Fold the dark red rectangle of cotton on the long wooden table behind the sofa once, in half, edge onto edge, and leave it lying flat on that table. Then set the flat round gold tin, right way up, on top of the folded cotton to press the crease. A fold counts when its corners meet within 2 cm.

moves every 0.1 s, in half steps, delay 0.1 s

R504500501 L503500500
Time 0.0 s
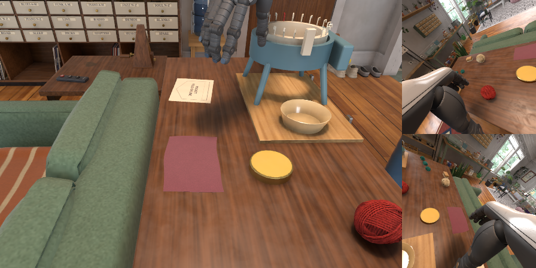C536 R527554416500600500432500426136t521485675i530648677m506649678r482650673l460647646e593496540 L604557333500600500568500574136t521515675i530352677m506351678r482350673l460353646e718561365

R504500501i499500500m500497500
Ri497500500m500473498r500485502l500497502
R503500500i494500500m501438479r501441491l502469509
Ri493500499m502425446r502417458l509424494
Rm503448440r503433425l510416454
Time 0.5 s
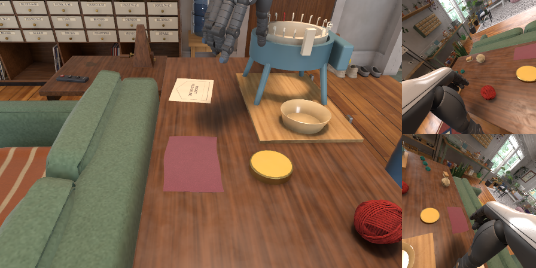C536 R527554416500600500432501426117t521484675i525648677m506597664r483604669l462623654e594496540 L604557333500600500568500574136t521515675i530352677m506351678r482350673l460353646e717561365

Rm502480460r502472437l506449436
Rr501496469l501488453 L504502501
Rm500499491r501500493l500502480
Ri500501500r500500497l501502492
R499502494500496500500t500503501i500498500r500500498
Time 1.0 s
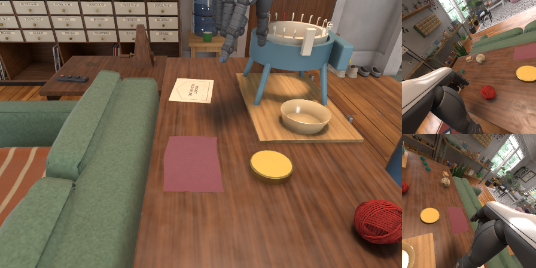C536 R527554416500600500432500426097t521484675i522643678m509562608r486557596l469555587e593496540 L604557333500600500568500574136t521515675i530352677m506351678r482350673l460353646e718561365

R492502484500490500500t500507501i500494500
R480504470500482500500t500510501i500492500
R471506455500474500500t500510501i500491500
R462508444499468502500t500510500i500491500
R459510438499462502500t500510500i500490500
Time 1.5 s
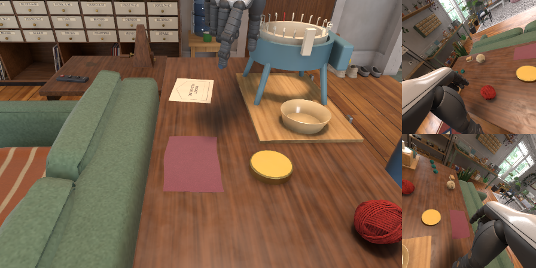C536 R522555409501600501444501417079t522496677i522632678m509562606r486557594l470556585e584491537 L604557333500600500568500574136t521515675i530352677m506351678r482350673l460353646e718561365

R463508447499466502500t500510500i500495500
R473502462497476500500t499504500i499495500e423432459
R488502473496484499500t500504500e444444468
R489502482497486500500t500503500e453452469
R485502483499488502500t500503500i500499500e463476469
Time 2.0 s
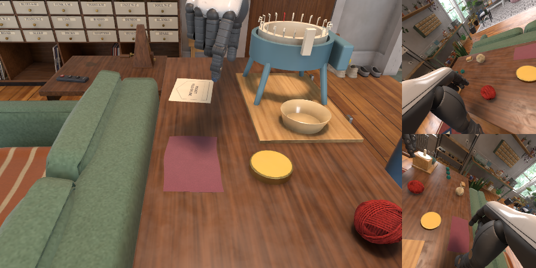C536 R514557397501600501465501406063t521508677i521623678m509562606r486557594l470556585e563474527 L604557333500600500568500574136t521515675i530352677m506351678r482350673l460353646e718561365

R482502481499486502500i501497500m500500499e477518470
R481506473497484500500t500499500i501500500e493570467
R481506465497480500500t500500499i500499500e502604458
R481508465497480500500t500501500i500501500e503614450
R476508462499478502500t500502500e503618437
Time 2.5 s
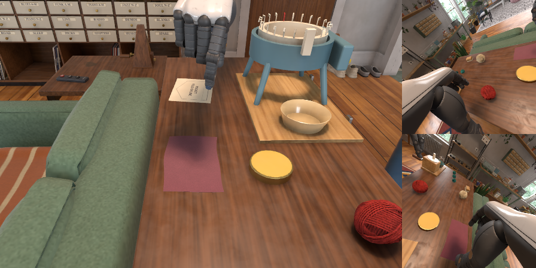C536 R508559390500600501480501402061t521509676i522621678m509562605r486557594l470556585e557478520 L604557333500600500568500574136t521515675i530352677m506351678r482350673l460353646e718561366

R471514455499472502500i500501500e498626413
R469512449499472502500e490606402
R472516454500476500500
R477512465500486503500
R485510476500494503500
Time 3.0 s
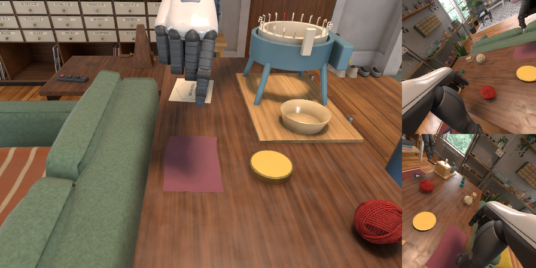C536 R500562379501600500502500400060t521511677i522622678m509562605r486557594l470556585e556501502 L604557333500600500568500574136t521515675i530352677m506351678r482350673l460353646e718561366

R493506487
R498502496
R503502500
hold
hold
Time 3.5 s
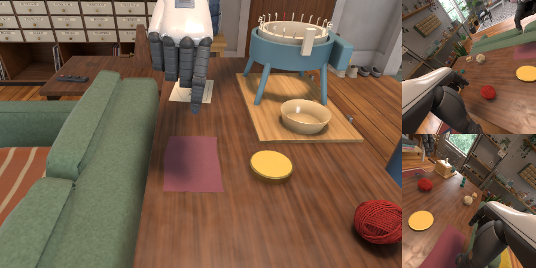C536 R498564376500600500504500400060t521511677i522622678m509562605r486557594l470556585e555504497 L604557334500600500568500574136t521515675i530352677m506351678r482350673l460353646e718561366

hold
hold
R505500504
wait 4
R505500496
R508502493498498499500e493508480
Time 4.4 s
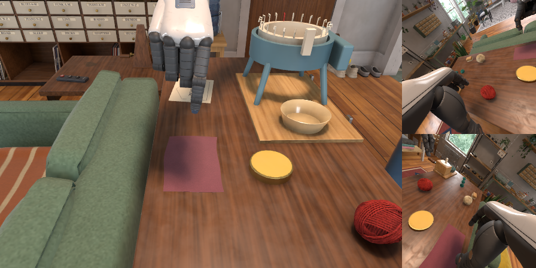C536 R498564376500600500503500400060t521511677i522622678m509562605r486557594l470556585e555504498 L604557333500600500568500574136t521515675i530352677m506351678r482350673l460353646e718561366

R511504488e490504477
R512506484498496499500e488502476
R516508479498496499500e488502473
R518512476497494498500e486502472
R521514473496494499500e485500471
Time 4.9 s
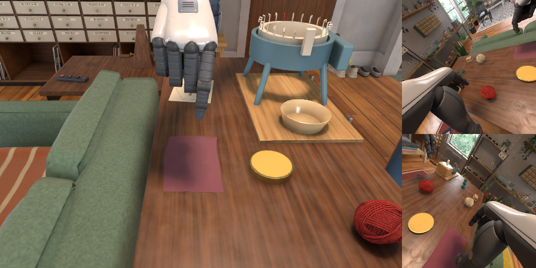C536 R500565372501600499506499400060t521511677i522622678m509562605r486557594l470556585e553502496 L604557333500600500568500574136t521515675i530352677m506351678r482350673l460353646e718561366

R522516471496494499500e482496471
R523516470497494498500e480494470
R523518470495494496500e480494467
R525522471495492496500e481492468
R525524474497494498500e481490468
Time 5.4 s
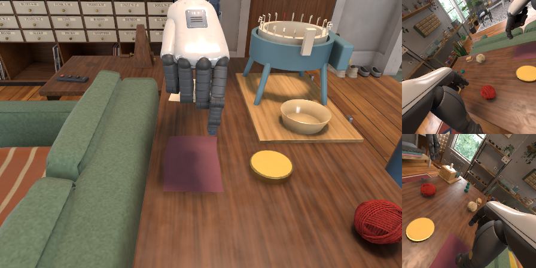C536 R505569364503600497512496401060t521511677i522622678m509562605r486557594l470556585e549499492 L604557333500600500568500574136t521515675i530352677m506351678r482350673l460353646e718561366

R523526477497496498500e480488470
R520528480497496498500e482488471
R515530487e481486473
R512530491498498499500e482484474
R510532497e482482474
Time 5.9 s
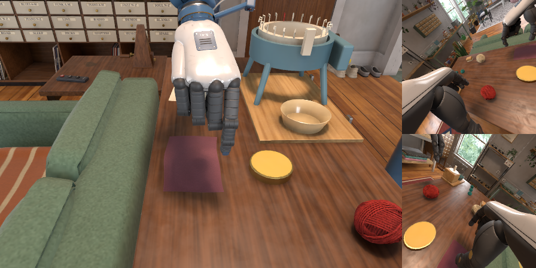C536 R510577358506600495516494402060t521511677i522622678m509562605r486557594l470556585e544492488 L604557333500600500568500574136t521515675i530352677m506351678r482350673l460353646e718561366

R506532502e484482475
R501532508500502500500e484484478
R495530514500504500500e486484479
R492530517502504501500e486484479
R489530522500506503500e486484479
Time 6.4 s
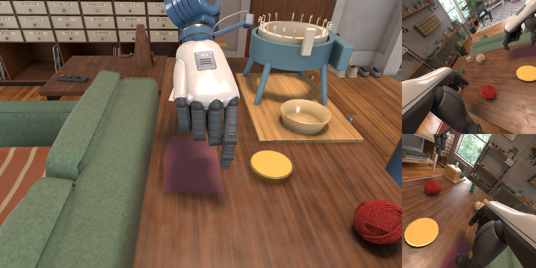C536 R510585359507600495516494401060t521511677i522622678m509562605r486557594l470556585e540485485 L604557333500600500568500574136t521515675i530352677m506351678r482350673l460353646e718561366

R486530525502506504500e489486484
R483526529502506504500e489486484
R483524529503506502500e491488483
R481522531505506504500e492490484
R483520529504506505500e492494484
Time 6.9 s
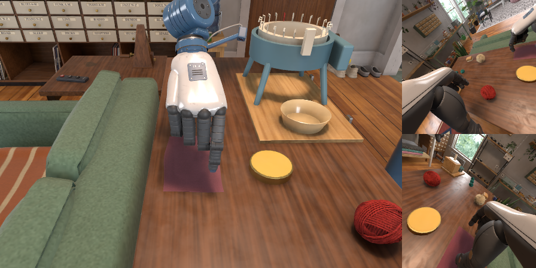C536 R505593366505600496511496401060t521511677i522622678m509562605r486557594l470556585e537478485 L604557333500600500568500574136t521515675i530352677m506351678r482350673l460353646e718561366

R483518529504506505500e494496485
R482514527502506504500e494498485
R485510523503506502500e497500488
R489510522503504502500e495504484
R491506518502504504500e495506484
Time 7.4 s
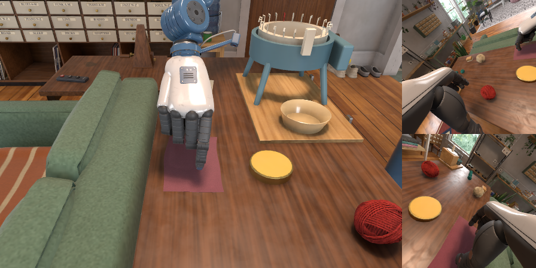C536 R500597373502600499505498400060t521511677i522622678m509562605r486557594l470556585e536473485 L604557333500600500568500574136t521515675i530352677m506351678r482350673l460353646e718561366

R495506514
R500502507502502501500
hold
R506498499502500501500
hold
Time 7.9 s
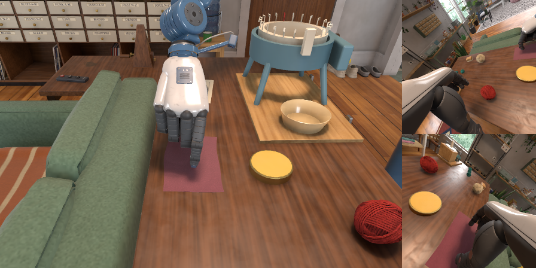C536 R498599376501600500503499400060t521511677i522622678m509562605r486557594l470556585e535472485 L604557333500600500568500574136t521515675i530352677m506351678r482350673l460353646e718561366

hold
hold
hold
R504498498
hold
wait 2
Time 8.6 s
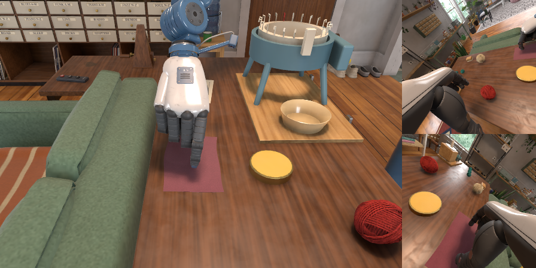C536 R498599376500600500503500400060t521511677i522622678m509562605r486557594l470556585e535471485 L604557333500600500568500574136t521515675i530352677m506351678r482350673l460353646e718561366

hold
R506502499
R507506498
R508510496
R506510495
R508510496
R507508498
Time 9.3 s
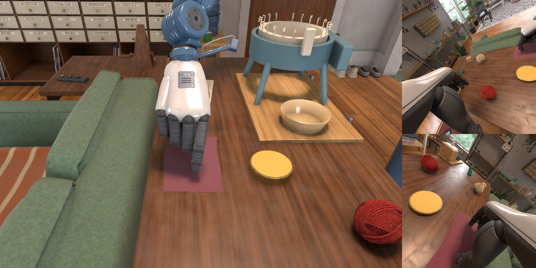C536 R498601375500600500503500400060t521511677i522622678m509562605r486557594l470556585e535473484 L604557333500600500568500574136t521515675i530352677m506351678r482350673l460353646e718561366

R507508498
R506508495
R508510496
R507510498
R506512499
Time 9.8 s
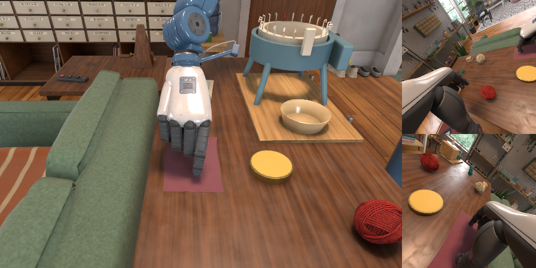C536 R499604374500600500503500400060t521511677i522622678m509562605r486557594l470556585e535474482 L604557333500600500568500574136t521515675i530352677m506351678r482350673l460353646e718561366

R503510500
R504510501
R506498499
hold
R503498500
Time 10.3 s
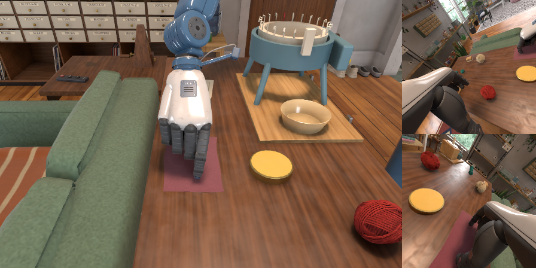C536 R500605374500600500504500400060t521511677i521622678m509562605r486557594l470556585e535476482 L604557334500600500568500574136t521515675i530352677m506351678r482350673l460353646e718561366

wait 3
Rt500499500i499501500
R503500500t500498500i499502500
R503504500i500502500
R504506501
R504508501
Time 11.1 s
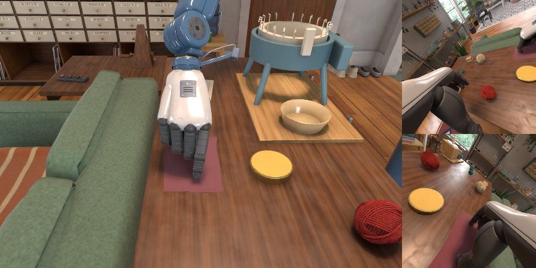C536 R499605374500600500503500400061t521509677i521623678m509562605r486557594l470556585e535476482 L604557333500600500568500574136t521515675i530352677m506351678r482350673l460353646e718561366

R504508501502508501500i500502500
R503508502502518501500t500499500
R502506501502528501500t501499500i500503500
R503504502500534500500
R505506504502528507500t503499501
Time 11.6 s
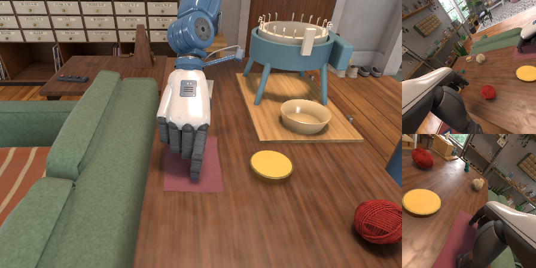C536 R499605374500600500493500400063t519508676i522625678m509562605r486557594l470556585e535473482 L604557333500600500568500574136t521515675i530352677m506351678r482350673l460353646e718561366

R522506501502524504500
R530506497502530494500t504499500i499500500
R526512505503542490500t503500500i499500500
R509512512502550497500i500499500m500500499r500500499l500500499
R486508512502554507500t499500500i500499500m500500501r500501500l500499500
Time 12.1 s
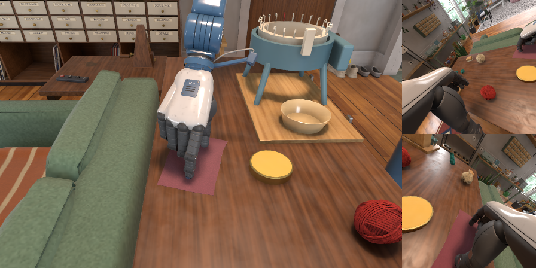C536 R500605374502600500468501405065t522508677i521626678m509562605r486557594l470556585e534469481 L604557333500600500568500574136t521515675i530352677m506351678r482350673l460353646e718561366

R476506509501558508500m500500501
R479508504501556506500i499499500l501500500
R492510501500546503500
R498512499500540503500
R498510503500540503500r500499500
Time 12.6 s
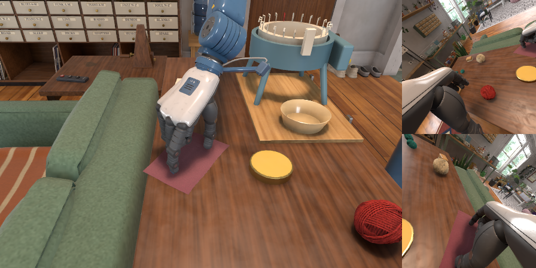C536 R496606375500600499432500427066t520506677i522625678m509562606r486558594l470555585e540481488 L604557334500600500568500574136t521515675i530352677m506351678r482350673l460353646e718561366

R499510504500540503500
R500508503500540503500t504503500
R502508501500540503500t505503500i500501500
R499508502500540503500t505502500
R499508502500540503500 L503500500
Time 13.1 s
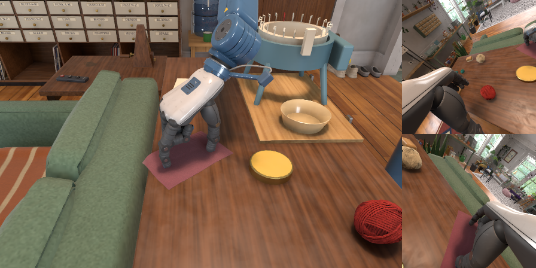C536 R495606376500600500411500455066t519507676i521625678m509562606r486557594l470555584e541487487 L604557334500600500568500574136t521515675i530352677m506351678r482350673l460353646e718561366

R500508500500540503500t504502501
R499508502500540503500t504503501
R500508500500536503500t505502501
R499510502500534503500
R500508500500528503500i499501501
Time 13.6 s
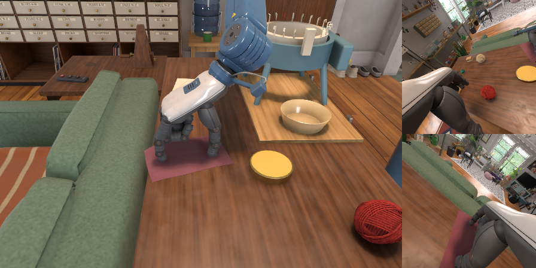C536 R493606377500600499401500486066t520506677i521626678m509562606r486557594l470555584e542493482 L604556333500600500568500574136t521515675i530352677m506351678r482350673l460353646e718561366

R502508501500522503500
R502508501502514504500
Rt501502500i500502499m500500499
R504510501502502501500t500501500m500500498r500500499l500500499
Rt500501500r500501498
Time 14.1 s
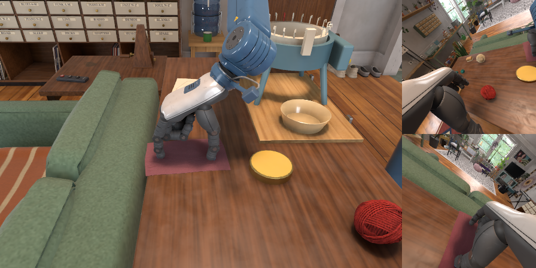C536 R493606377500600499400500502067t522506677i521627679m509562606r486557594l470555584e542496479 L604556333500600500568500574136t521515675i530352677m506351678r482350673l460353646e718561366

Rt500502500i501499500m500500498l500500499
R504508501l500500499
R504500501
R504486501i500498500m500500503r500500502l501500501
R493476500501498498500t500504500i500495500
R478470499501496488500t500507500i500492500m500500502
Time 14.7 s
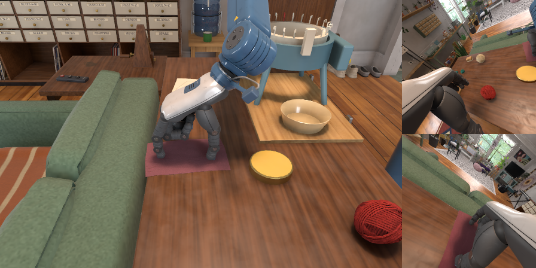C536 R493605377500600500400500503065t522508677i522627678m509562604r486558592l470555583e542496479 L604557333500600500568500574136t521515675i530352677m506351678r482350673l460353646e718561366

R460472502502492481500t500510500i500490500l500500501
R447472507501490476500t500511500i500490500
R438482513502490474500t500511500i500490500
R433494515501490473500t500510500i500490500
R440508512502490474500t500509500i500489500
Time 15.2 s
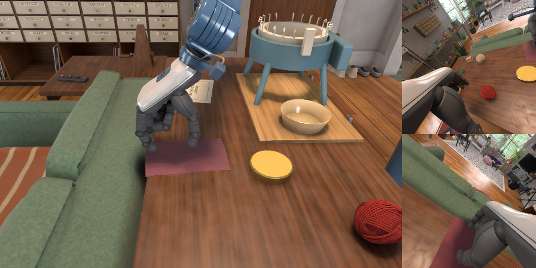C536 R483599378517599502401517496044t522522677i522612678m509562606r486558594l470555585e539490478 L604556333500600500568500574136t521515675i530352677m506351678r482350673l460353646e718561366

R447516507501490478500t500509500i500489500e489510439
R462520501501492483500t500509500i500489500
R473516499500496490500t499509500i499495500
R486510499499498494500t499503500i499495500
Rt500499500i500499500
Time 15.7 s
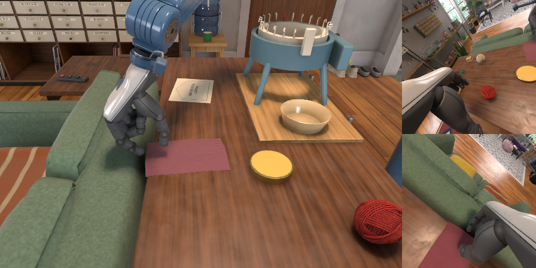C536 R471602379536593505407536489022t522536677i522597678m509562605r486558594l470555585e537490469 L604557333500600500568500574136t521515675i530352677m506351678r482350673l460353646e718561366

Rt501509498i502488498m500500498r500500497l500500498
Rt500502500i500498500m500501500r500499500l501500500
Rt500505499i500495499m500500499r500500499l501500499
Rt500497501i499504501m500500501r500500501l500500501
Rm500500501
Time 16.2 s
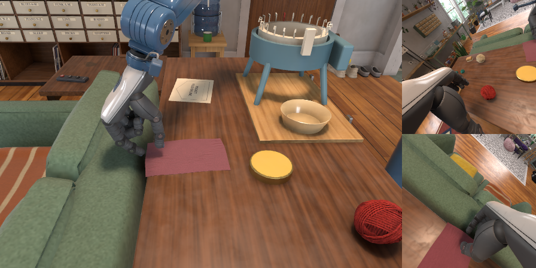C536 R470603380536593505408537488013t522542676i522590677m509562604r486557593l470555584e537491468 L604556334500600500568500574136t521515675i530352677m506351678r482350673l460353646e718561366

Rt500497501
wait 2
R499508502502500497500l501500500
R494516501502500494500
R496520499500500490500
R502520501501500488500
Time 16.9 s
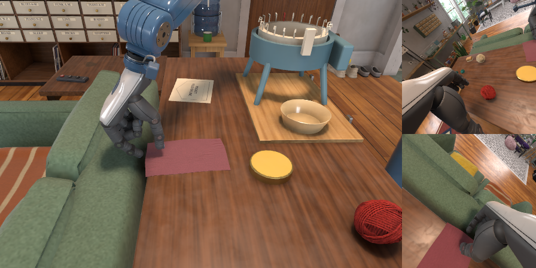C536 R470605380539592506409539488018t522538677i522593678m509562605r486557594l470555585e537492465 L604556334500600500568500574136t521515675i530352677m506351678r482350673l460353646e718561366

R512514501
R517506501
R518498503500500500500
R516498505499500502500
R515496504499500512500
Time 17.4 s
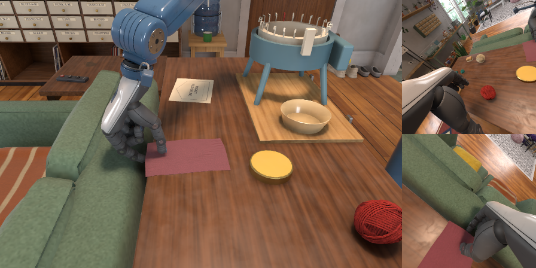C536 R471608380544590506411544489018t522538677i522594678m509562605r486557594l470555585e538494463 L604556333500600500568500574136t521515675i530352677m506351678r482350673l460353646e718561366

R516492502499500524500
R516488499497500530500
R517488501496500532500
R519492502494500531500
R522494501495500529500
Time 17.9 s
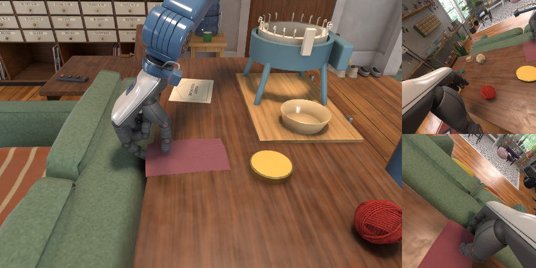C536 R473606380525597504404525488018t522538677i522594678m509562605r486557594l470555585e539491473 L604557333500600500568500574136t521515675i530352677m506351678r482350673l460353646e718561366

R520496503497500528500
R522496501495498526500t500503500i500498500e506508509
R518496503496498522500t500504499i500496499m500500499l500500499
R512496501498500516500t500506499i500494499m500500496r500500496l500501497
R506498499499500512500t500503500i500497500m500500501r500500501l500500501
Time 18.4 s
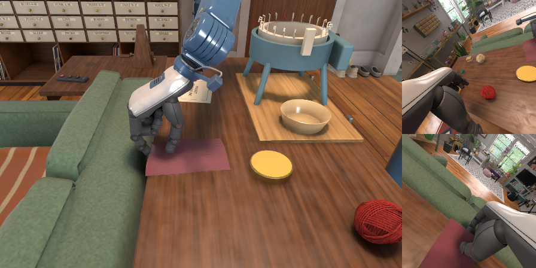C536 R476604380501600500401501487015t522541677i522592678m509562605r486557594l470555584e541491481 L604557333500600500568500574136t521515675i530352677m506351678r482350673l460353646e718561366

R503500500500500510500t500504500i500496500m500500502r500500501l500500501
R500498500500500510500t500507500
R498498499498500509500t499504500i500496500
R498498499498500509500t499503500i500496500
R500500500498500509500t500503500i500496500
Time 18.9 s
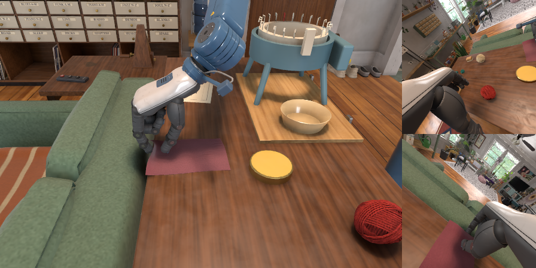C536 R475604380491600499401491487003t522549676i522586678m509562605r486557594l469556584e542492482 L604557333500600500568500574136t521515675i530352677m506351678r482350673l460353646e718561366

R503500500500500507500i500496500
R502500501t500504500i500496500
Rt500504500i501496500
Ri501496500
Rt500504500i501496500
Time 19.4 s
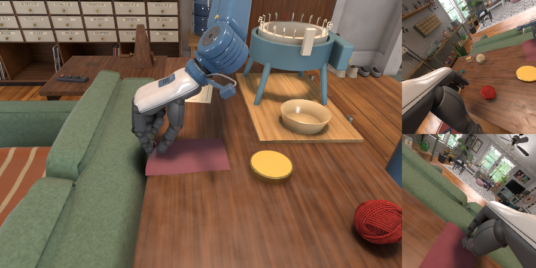C536 R474604380487599499402487487000t521554676i523579678m509562605r486557594l469556584e542493482 L604556333500600500568500574136t521515675i530352677m506351678r482350673l460353646e718561366

Rt500504500i500496500
Rt500504500i500495500
Rt500505500i501495499
Rt500506499i501493498
Rt500504499i500497499
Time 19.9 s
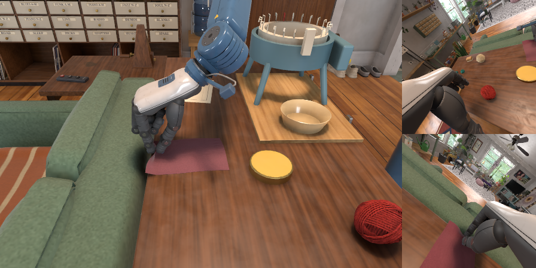C536 R474604380487599499402487487000t521556677i523576679m509562605r486557594l469556584e542493482 L604557333500600500568500574136t521515675i530352677m506351678r482350673l460353646e718561366

R504498501t500506498i501493498m500500499r500500499l501500499
R510488500t501508497i502490497m500499495r500500496l501501496
R519474502r500500496
R526460502500500503500m500500495r500500496l501501496
R532454504m500500495r500500496l501501497
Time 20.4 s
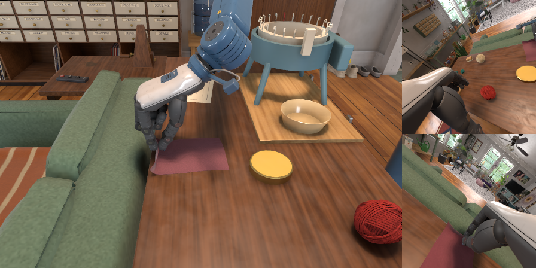C536 R476600380486599499402486487000t522556677i524575679m509561601r486557590l470557581e542492483 L604557333500600500568500574136t521515675i530352677m506351678r482350673l460353646e718561366

R539454505500500503500r500500496l500501497
R545460507499500502500m500500496r500501496l500501497
R551468506499500502500m500500496r500501496l500501497
R555474507500500503500m500501497r499501497l500501497
R560482508m500501497r499502498e499494504
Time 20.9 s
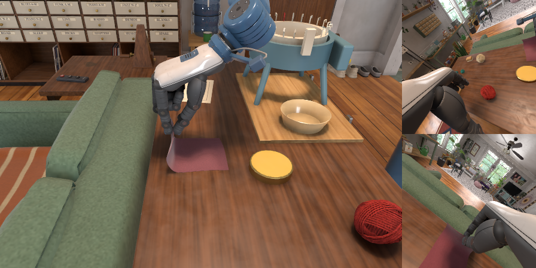C536 R486589382483599498402483487000t522556677i524575679m509561594r486558583l470558575e543488490 L604557333500600500568500574136t521515675i530352677m506351678r482350673l460353646e718561366

R560490508502500501500m500502498r499502498
R560502508
R561516509502500501500
R560524508500500503500
R558530506
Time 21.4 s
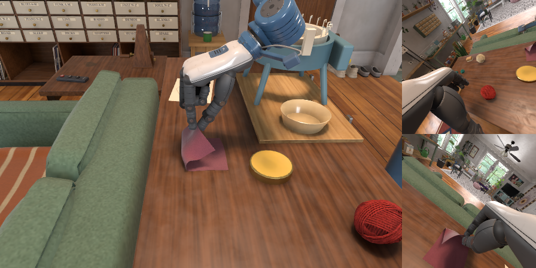C536 R501589384481598498403481487000t522556677i524575679m509564591r485560581l469559574e544487493 L604556333500600500568500574136t521515675i530352677m506351678r482350673l460353646e717561366

R551536506499500502500
R545542507500500503500
R535544504
R526544502e505524484
R516536502499500502500e502518484
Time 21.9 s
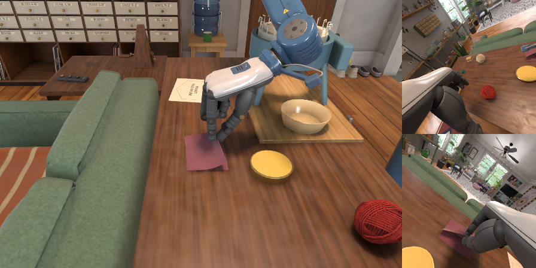C536 R511599385479598498403479487000t522556677i524575679m509564591r485560581l469559574e546494492 L604556333500600500568500574136t521515675i530352677m506351678r482350673l460353646e717561366

R509528502
R504516501
hold
hold
hold
R503500500502500501500t500508498i501493498m500500501r500500501l501500501
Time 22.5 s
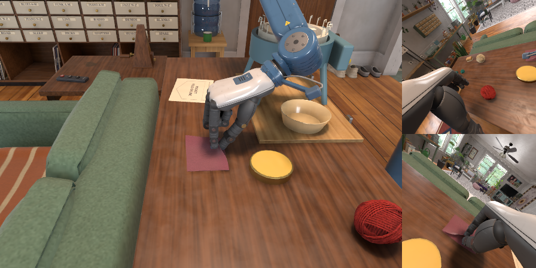C536 R513604385479598497403478488000t522556677i524575679m509564591r485560581l469559574e547497490 L604556333500600500568500574136t521515675i530352677m506351678r482350673l460353646e717561366

Rt500501499i500500499m500499506r500498503l501499502
Rt500493499i498511500m500498511r500498509l501497507
Rt500490499i498512499m500498511r500499506l500498505
Rt500490500m500500508r500500504
Rt500495500r500500503l500500502
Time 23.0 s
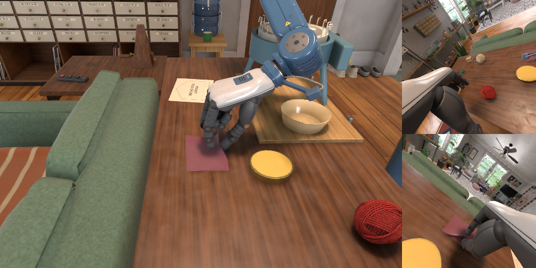C536 R513604385478598498403478487003t522548676i522585678m509561604r486558589l469556580e547497490 L604557333500600500568500574136t521515675i530352677m506351678r482350673l460353646e717561366

Rl501500502
Rr500500503l501500502
R509498502t500497500i500504500r500500503l501500502
R516494502t500495500i500505500r500499502l500500502
R525490504t500497500l500499502
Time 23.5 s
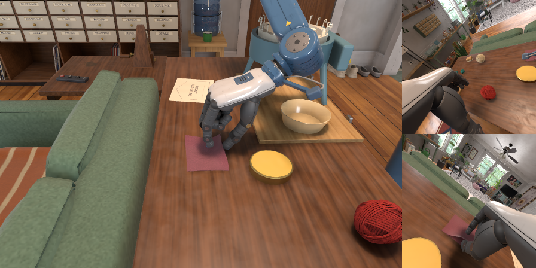C536 R513603385478598498403478487010t522544676i522589678m509562606r486558593l470556583e547497490 L604557333500600500568500574136t521515675i530352677m506351678r482350673l460353646e717561366

R532486504t500495500i499505500
R535480504500500497500
R532470504501500488500l501500500
R524456501502500481500
R513444500504500478500
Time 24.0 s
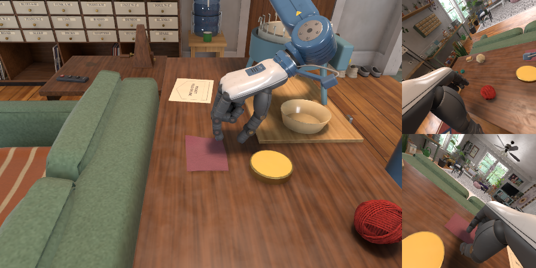C536 R521598386483598498402483487018t521538676i521594678m509562606r486557594l470555585e547495492 L604557333500600500568500574136t521515675i530352677m506351678r482350673l460353646e717561366

R503442500504500478500
R491448498503500480500
R490462497502500484500
hold
hold
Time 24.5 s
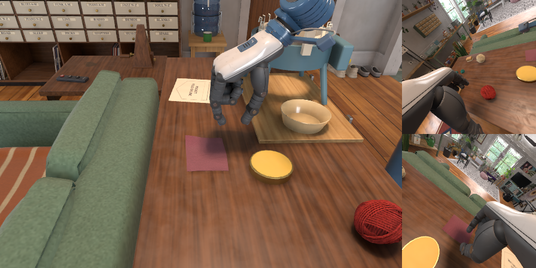C536 R521586386499600500401499488019t521538676i521594678m509562606r486557594l470555585e544485496 L604557333500600500568500574136t521515675i530352677m506351678r482350673l460353646e717561366

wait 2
Rt500499501i500502501
Rt500489503i500512503m499500513r500500504l500500501
Rt499471503i500532503m498511541r499499528l502496516
Rt500461500i503541500m496550564r496532567l499510551
Rt501462497i506534497m498581553r495571571l493554566
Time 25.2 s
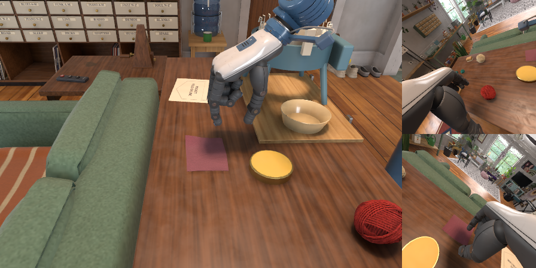C536 R521586386499600500401499487041t521525679i521611681m508562625r486555604l471553590e544485496 L604557333500600500568500574136t521515675i530352677m506351678r482350673l460353646e717561366

Rt501474496i505520496m499569525r498586542l488591539
Ri503510497r500558509l492574506
Ri503505499m500512499l499530494
Rr500509498l500511495
R509500494t500503501i502497501m500497500r500499499l500501500
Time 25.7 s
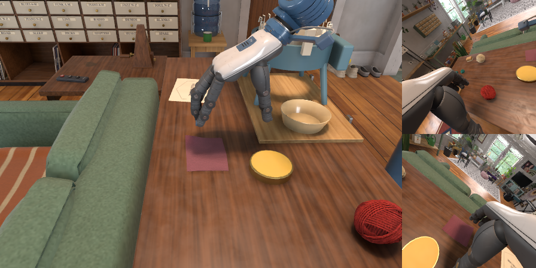C536 R521586386499600500401499487136t522484675i528647677m506647678r482646674l460641649e544485496 L604557333500600500568500574136t521515675i530352677m506351678r482350673l460353646e717561366

R523502483498498499500t500505501i500494501m500495500r500497499e496508482
R544508466500498497500m500495500r500496500e494522468
R566514447t500502501i499500500m500501500r500498500e496546449
R578518437t500506501i500498500m500499500e500560437
R576518440t500502500i500499500
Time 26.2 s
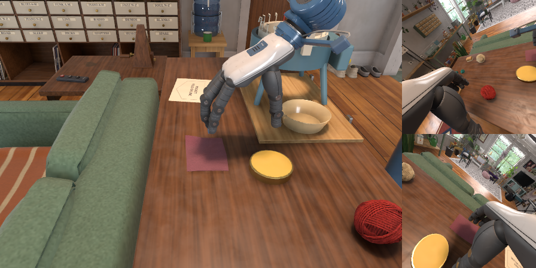C536 R528587380500600500401500487133t522489676i529643678m506644678r482644673l460642648e544489490 L604557334500600500568500574136t521515675i530352677m506351678r482350673l460353646e718561366

R562514452m500498500
R547512465
R531506476
hold
hold
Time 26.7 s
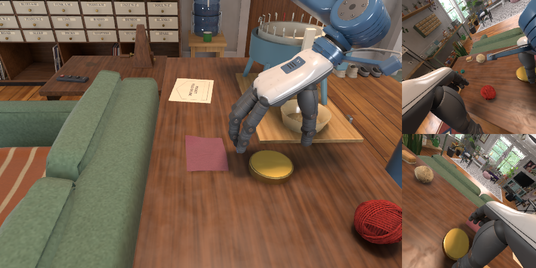C536 R542590369500600500401500487129t522491676i529641678m506643678r482643673l460642648e545501479 L604557333500600500568500574136t521515675i530352677m506351678r482350673l460353646e718561366

hold
hold
R505520496
R507540490
R509556492e507520485
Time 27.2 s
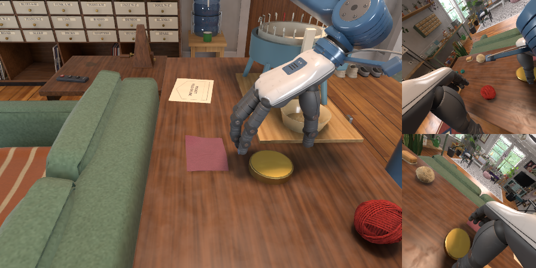C536 R542591368500600500401500487129t522491676i529642678m506643678r482643673l460642648e545502478 L604556334500600500568500574136t521515675i530352677m506351678r482350673l460353646e718561366

R506556495e505518486
R503548500
R503534500
R504518501
hold
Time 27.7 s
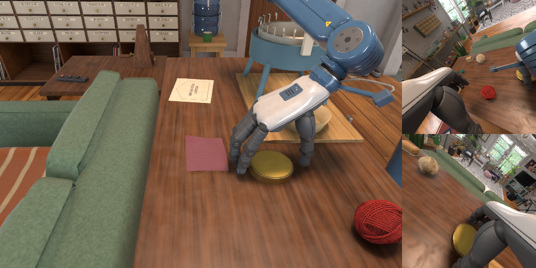C536 R543604367501600501401501487129t522491676i529642678m506642678r482643673l460642648e548507475 L604557333500600500568500574136t521515675i530352677m506351678r482350673l460353646e717561366

hold
hold
Rt499505500i500497500m500497500r500496500l500501500
Rt499508500i500494500m500493500r500493500l500498501
Rt500510500i500491500m500491500r500491500l500495502
Rt500510500i501490500m500490500r500490500l500494503
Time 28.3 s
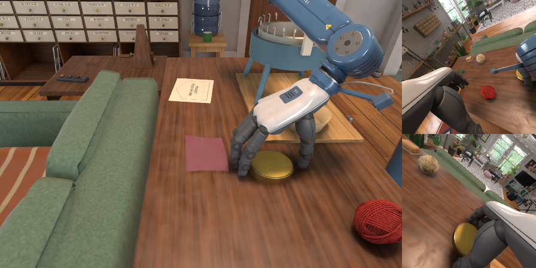C536 R543605367500600500401500487120t521496677i529638678m506639678r482639673l461641649e548508475 L604557333500600500568500574136t521515675i530352677m506351678r482350673l460353646e717561366

Rt500510500i501490500m500490500r500490500l500495502
Rt500511500i500490500m500489500r500489500l500495502
Rt500505500i500490500m500489500r500489500l500492503
Rt500499500i500501500m500500499r500495500l500491502
Rt500507500i500499500m500501500l500494501
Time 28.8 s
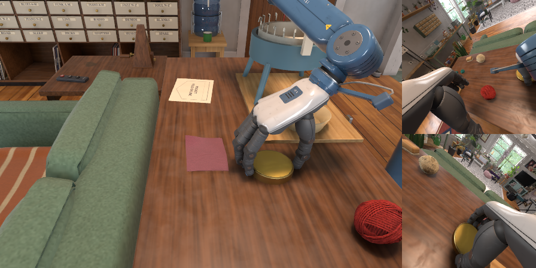C536 R543605367500600500401500487093t521509676i530623678m506624678r482622673l461629654e548508475 L604557333500600500568500574136t521515675i530352677m506351678r482350673l460353646e717561366

Rt500517500i500497500m500499500
Rt501520500i499491500m500495500
Rm500494499
Rt501518499i499488500m500491499r500498500l500498500
hold
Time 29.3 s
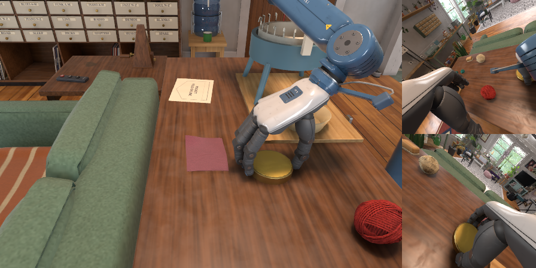C536 R543605367500600500401501487091t522512677i530624678m505626678r482620673l461622655e548508475 L604557333500600500568500574136t521515675i530352677m506351678r482350673l460353646e717561366

Rt500517499i500488500
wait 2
R499484502
R495466504
R478444509
R463436515
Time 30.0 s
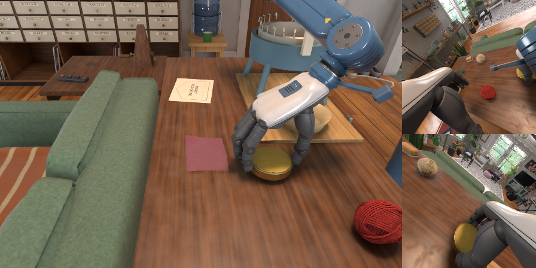C536 R542600367500600500401500487091t521512677i530624678m505625678r482619673l461621655e547506476 L604557333500600500568500574136t521515675i530352677m506351678r482350673l460353646e717561366

R438442526e477442533
R420458532e481440538
R407478537e487446537
R405494538e493458532
R412512536e496472525
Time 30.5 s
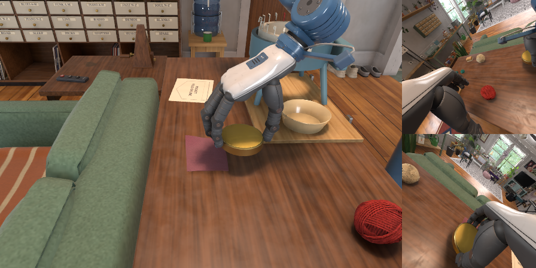C536 R523590374501600500401501486091t521512677i530624678m505625678r482619673l461621655e543494485 L604556333500600500568500574136t521515675i530352677m506351678r482350673l460353646e717561366

R420524532e499484514
R441536525e502500504
R462542517e502510494
R483540509
R492530504
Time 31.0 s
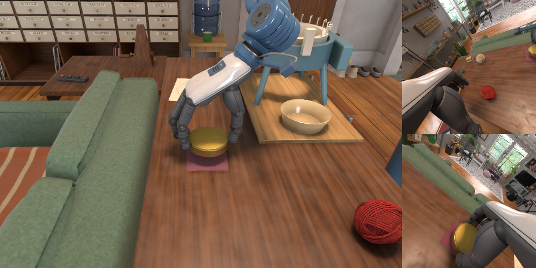C536 R506598381501600500401501486091t521512677i530624678m505625678r482619673l461621655e543490489 L604557333500600500568500574136t521515675i530352677m506351678r482350673l460353646e718561366

R500516500
hold
R504500501
hold
hold
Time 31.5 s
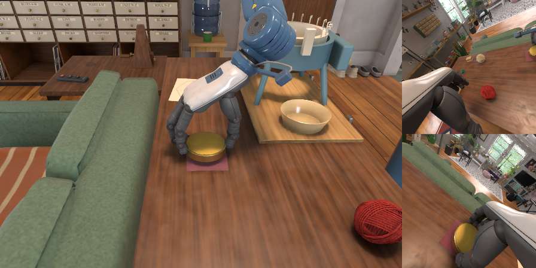C536 R505601381500600500401500487091t521512677i530624678m505625678r482619673l461621655e543491488 L604556333500600500568500574136t521515675i530352677m506351678r482350673l460353646e718561366

hold
R502500501
R503504500
R504508501
R504508501
R504508501
R503508500
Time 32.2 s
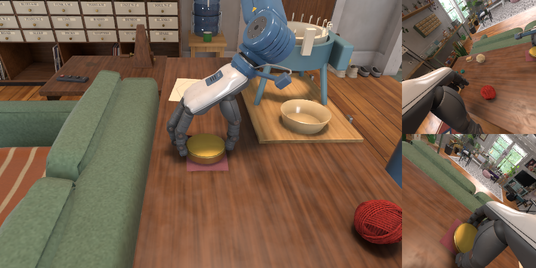C536 R505603381500600500401500487091t521512677i530624678m505625678r482619673l461621655e544492488 L604557333500600500568500574136t521515675i530352677m506351678r482350673l460353646e718561366

R503508500
R503506500
R504498501
hold
hold
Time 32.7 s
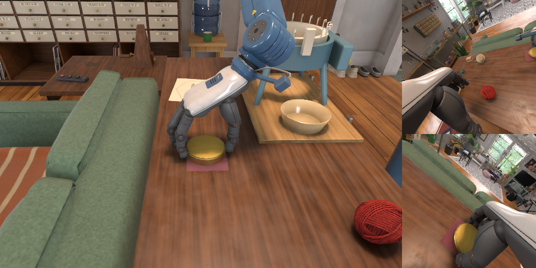C536 R505604381500600500401500487091t521512677i530623678m505625678r482619673l461621655e544493487 L604556333500600500568500574136t521515675i530352677m506351678r482350673l460353646e718561366

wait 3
R503500500t500512500i500493500m500495500
Rt500503500i500498500m500499500
Rt500499500i500501500m500501500
Rr500501500l500501500
Ri500501500m500501500r500502500l500502500
Rt500499500i500501500m500501500l500502500
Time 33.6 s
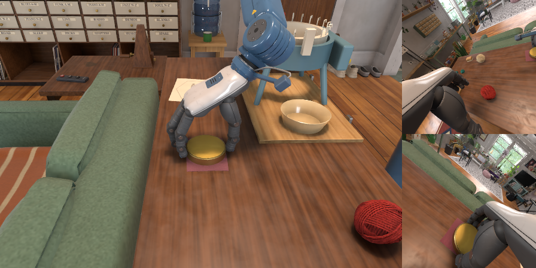C536 R505604381500600500401500487095t521509677i530625678m505626678r482619673l461622655e544493487 L604557333500600500568500574136t521515675i530352677m506351678r482350673l460353646e718561366

Rt500497500i500504500m500504500r500504500l501500501
Rt500491500i500507500m500507500r500510500l501506499
Rt500490500i500508500m500508500r500514500l500509497
Rm500504500l499511496
hold
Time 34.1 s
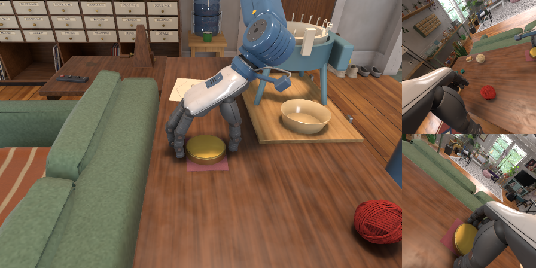C536 R505604381500600500401500487112t521500677i530633678m505634678r482633673l462629654e544493487 L604557333500600500568500574136t521515675i530352677m506351678r482350673l460353646e718561366

hold
R503494500t501497500i500503500m500503500r500503500l500505498
R503474500t501495500i500506500m500505500r500506500l500505498
R504448501r500505500
R509420502t500498500
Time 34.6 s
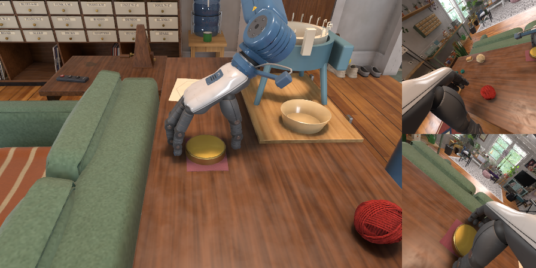C536 R505601381500600500401500487123t522494677i530639678m505639678r482639673l460639650e544492488 L604557333500600500568500574136t521515675i530352677m506351678r482350673l460353646e718561366

R513404503 L504500501
R519396502
R523402503e491456516
R523420503
R519446502
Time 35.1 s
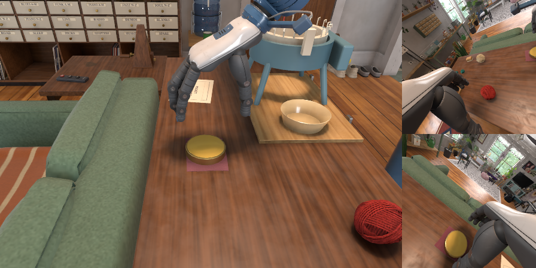C536 R509577381499600500401499487125t521493677i530640678m505640678r482640673l461639650e542482494 L604556334500600500568500574136t521515675i530352677m506351678r482350673l460353646e718561366

R512476501
hold
hold
hold
hold
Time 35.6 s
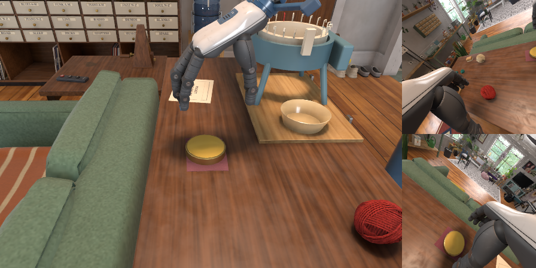C536 R510572382500600500401500487125t521493677i530640678m505640678r482640673l461639650e542479495 L604556334500600500568500574136t521515675i530352677m506351678r482350673l460353646e718561366

hold
hold
hold
hold
hold
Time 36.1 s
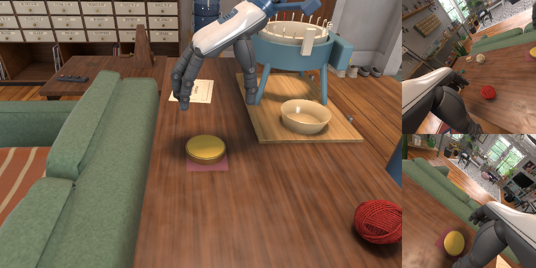C536 R510572382500600500401500487125t521493677i530640678m505640678r482640673l461639650e542479495 L604556334500600500568500574136t521515675i530352677m506351678r482350673l460353646e718561366

hold
hold
hold
hold
hold
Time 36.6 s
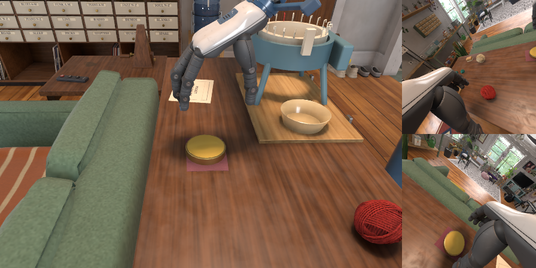C536 R510572382500600500401500487125t521493677i530640678m505640678r482640673l461639650e542479495 L604556334500600500568500574136t521515675i530352677m506351678r482350673l460353646e718561366

done
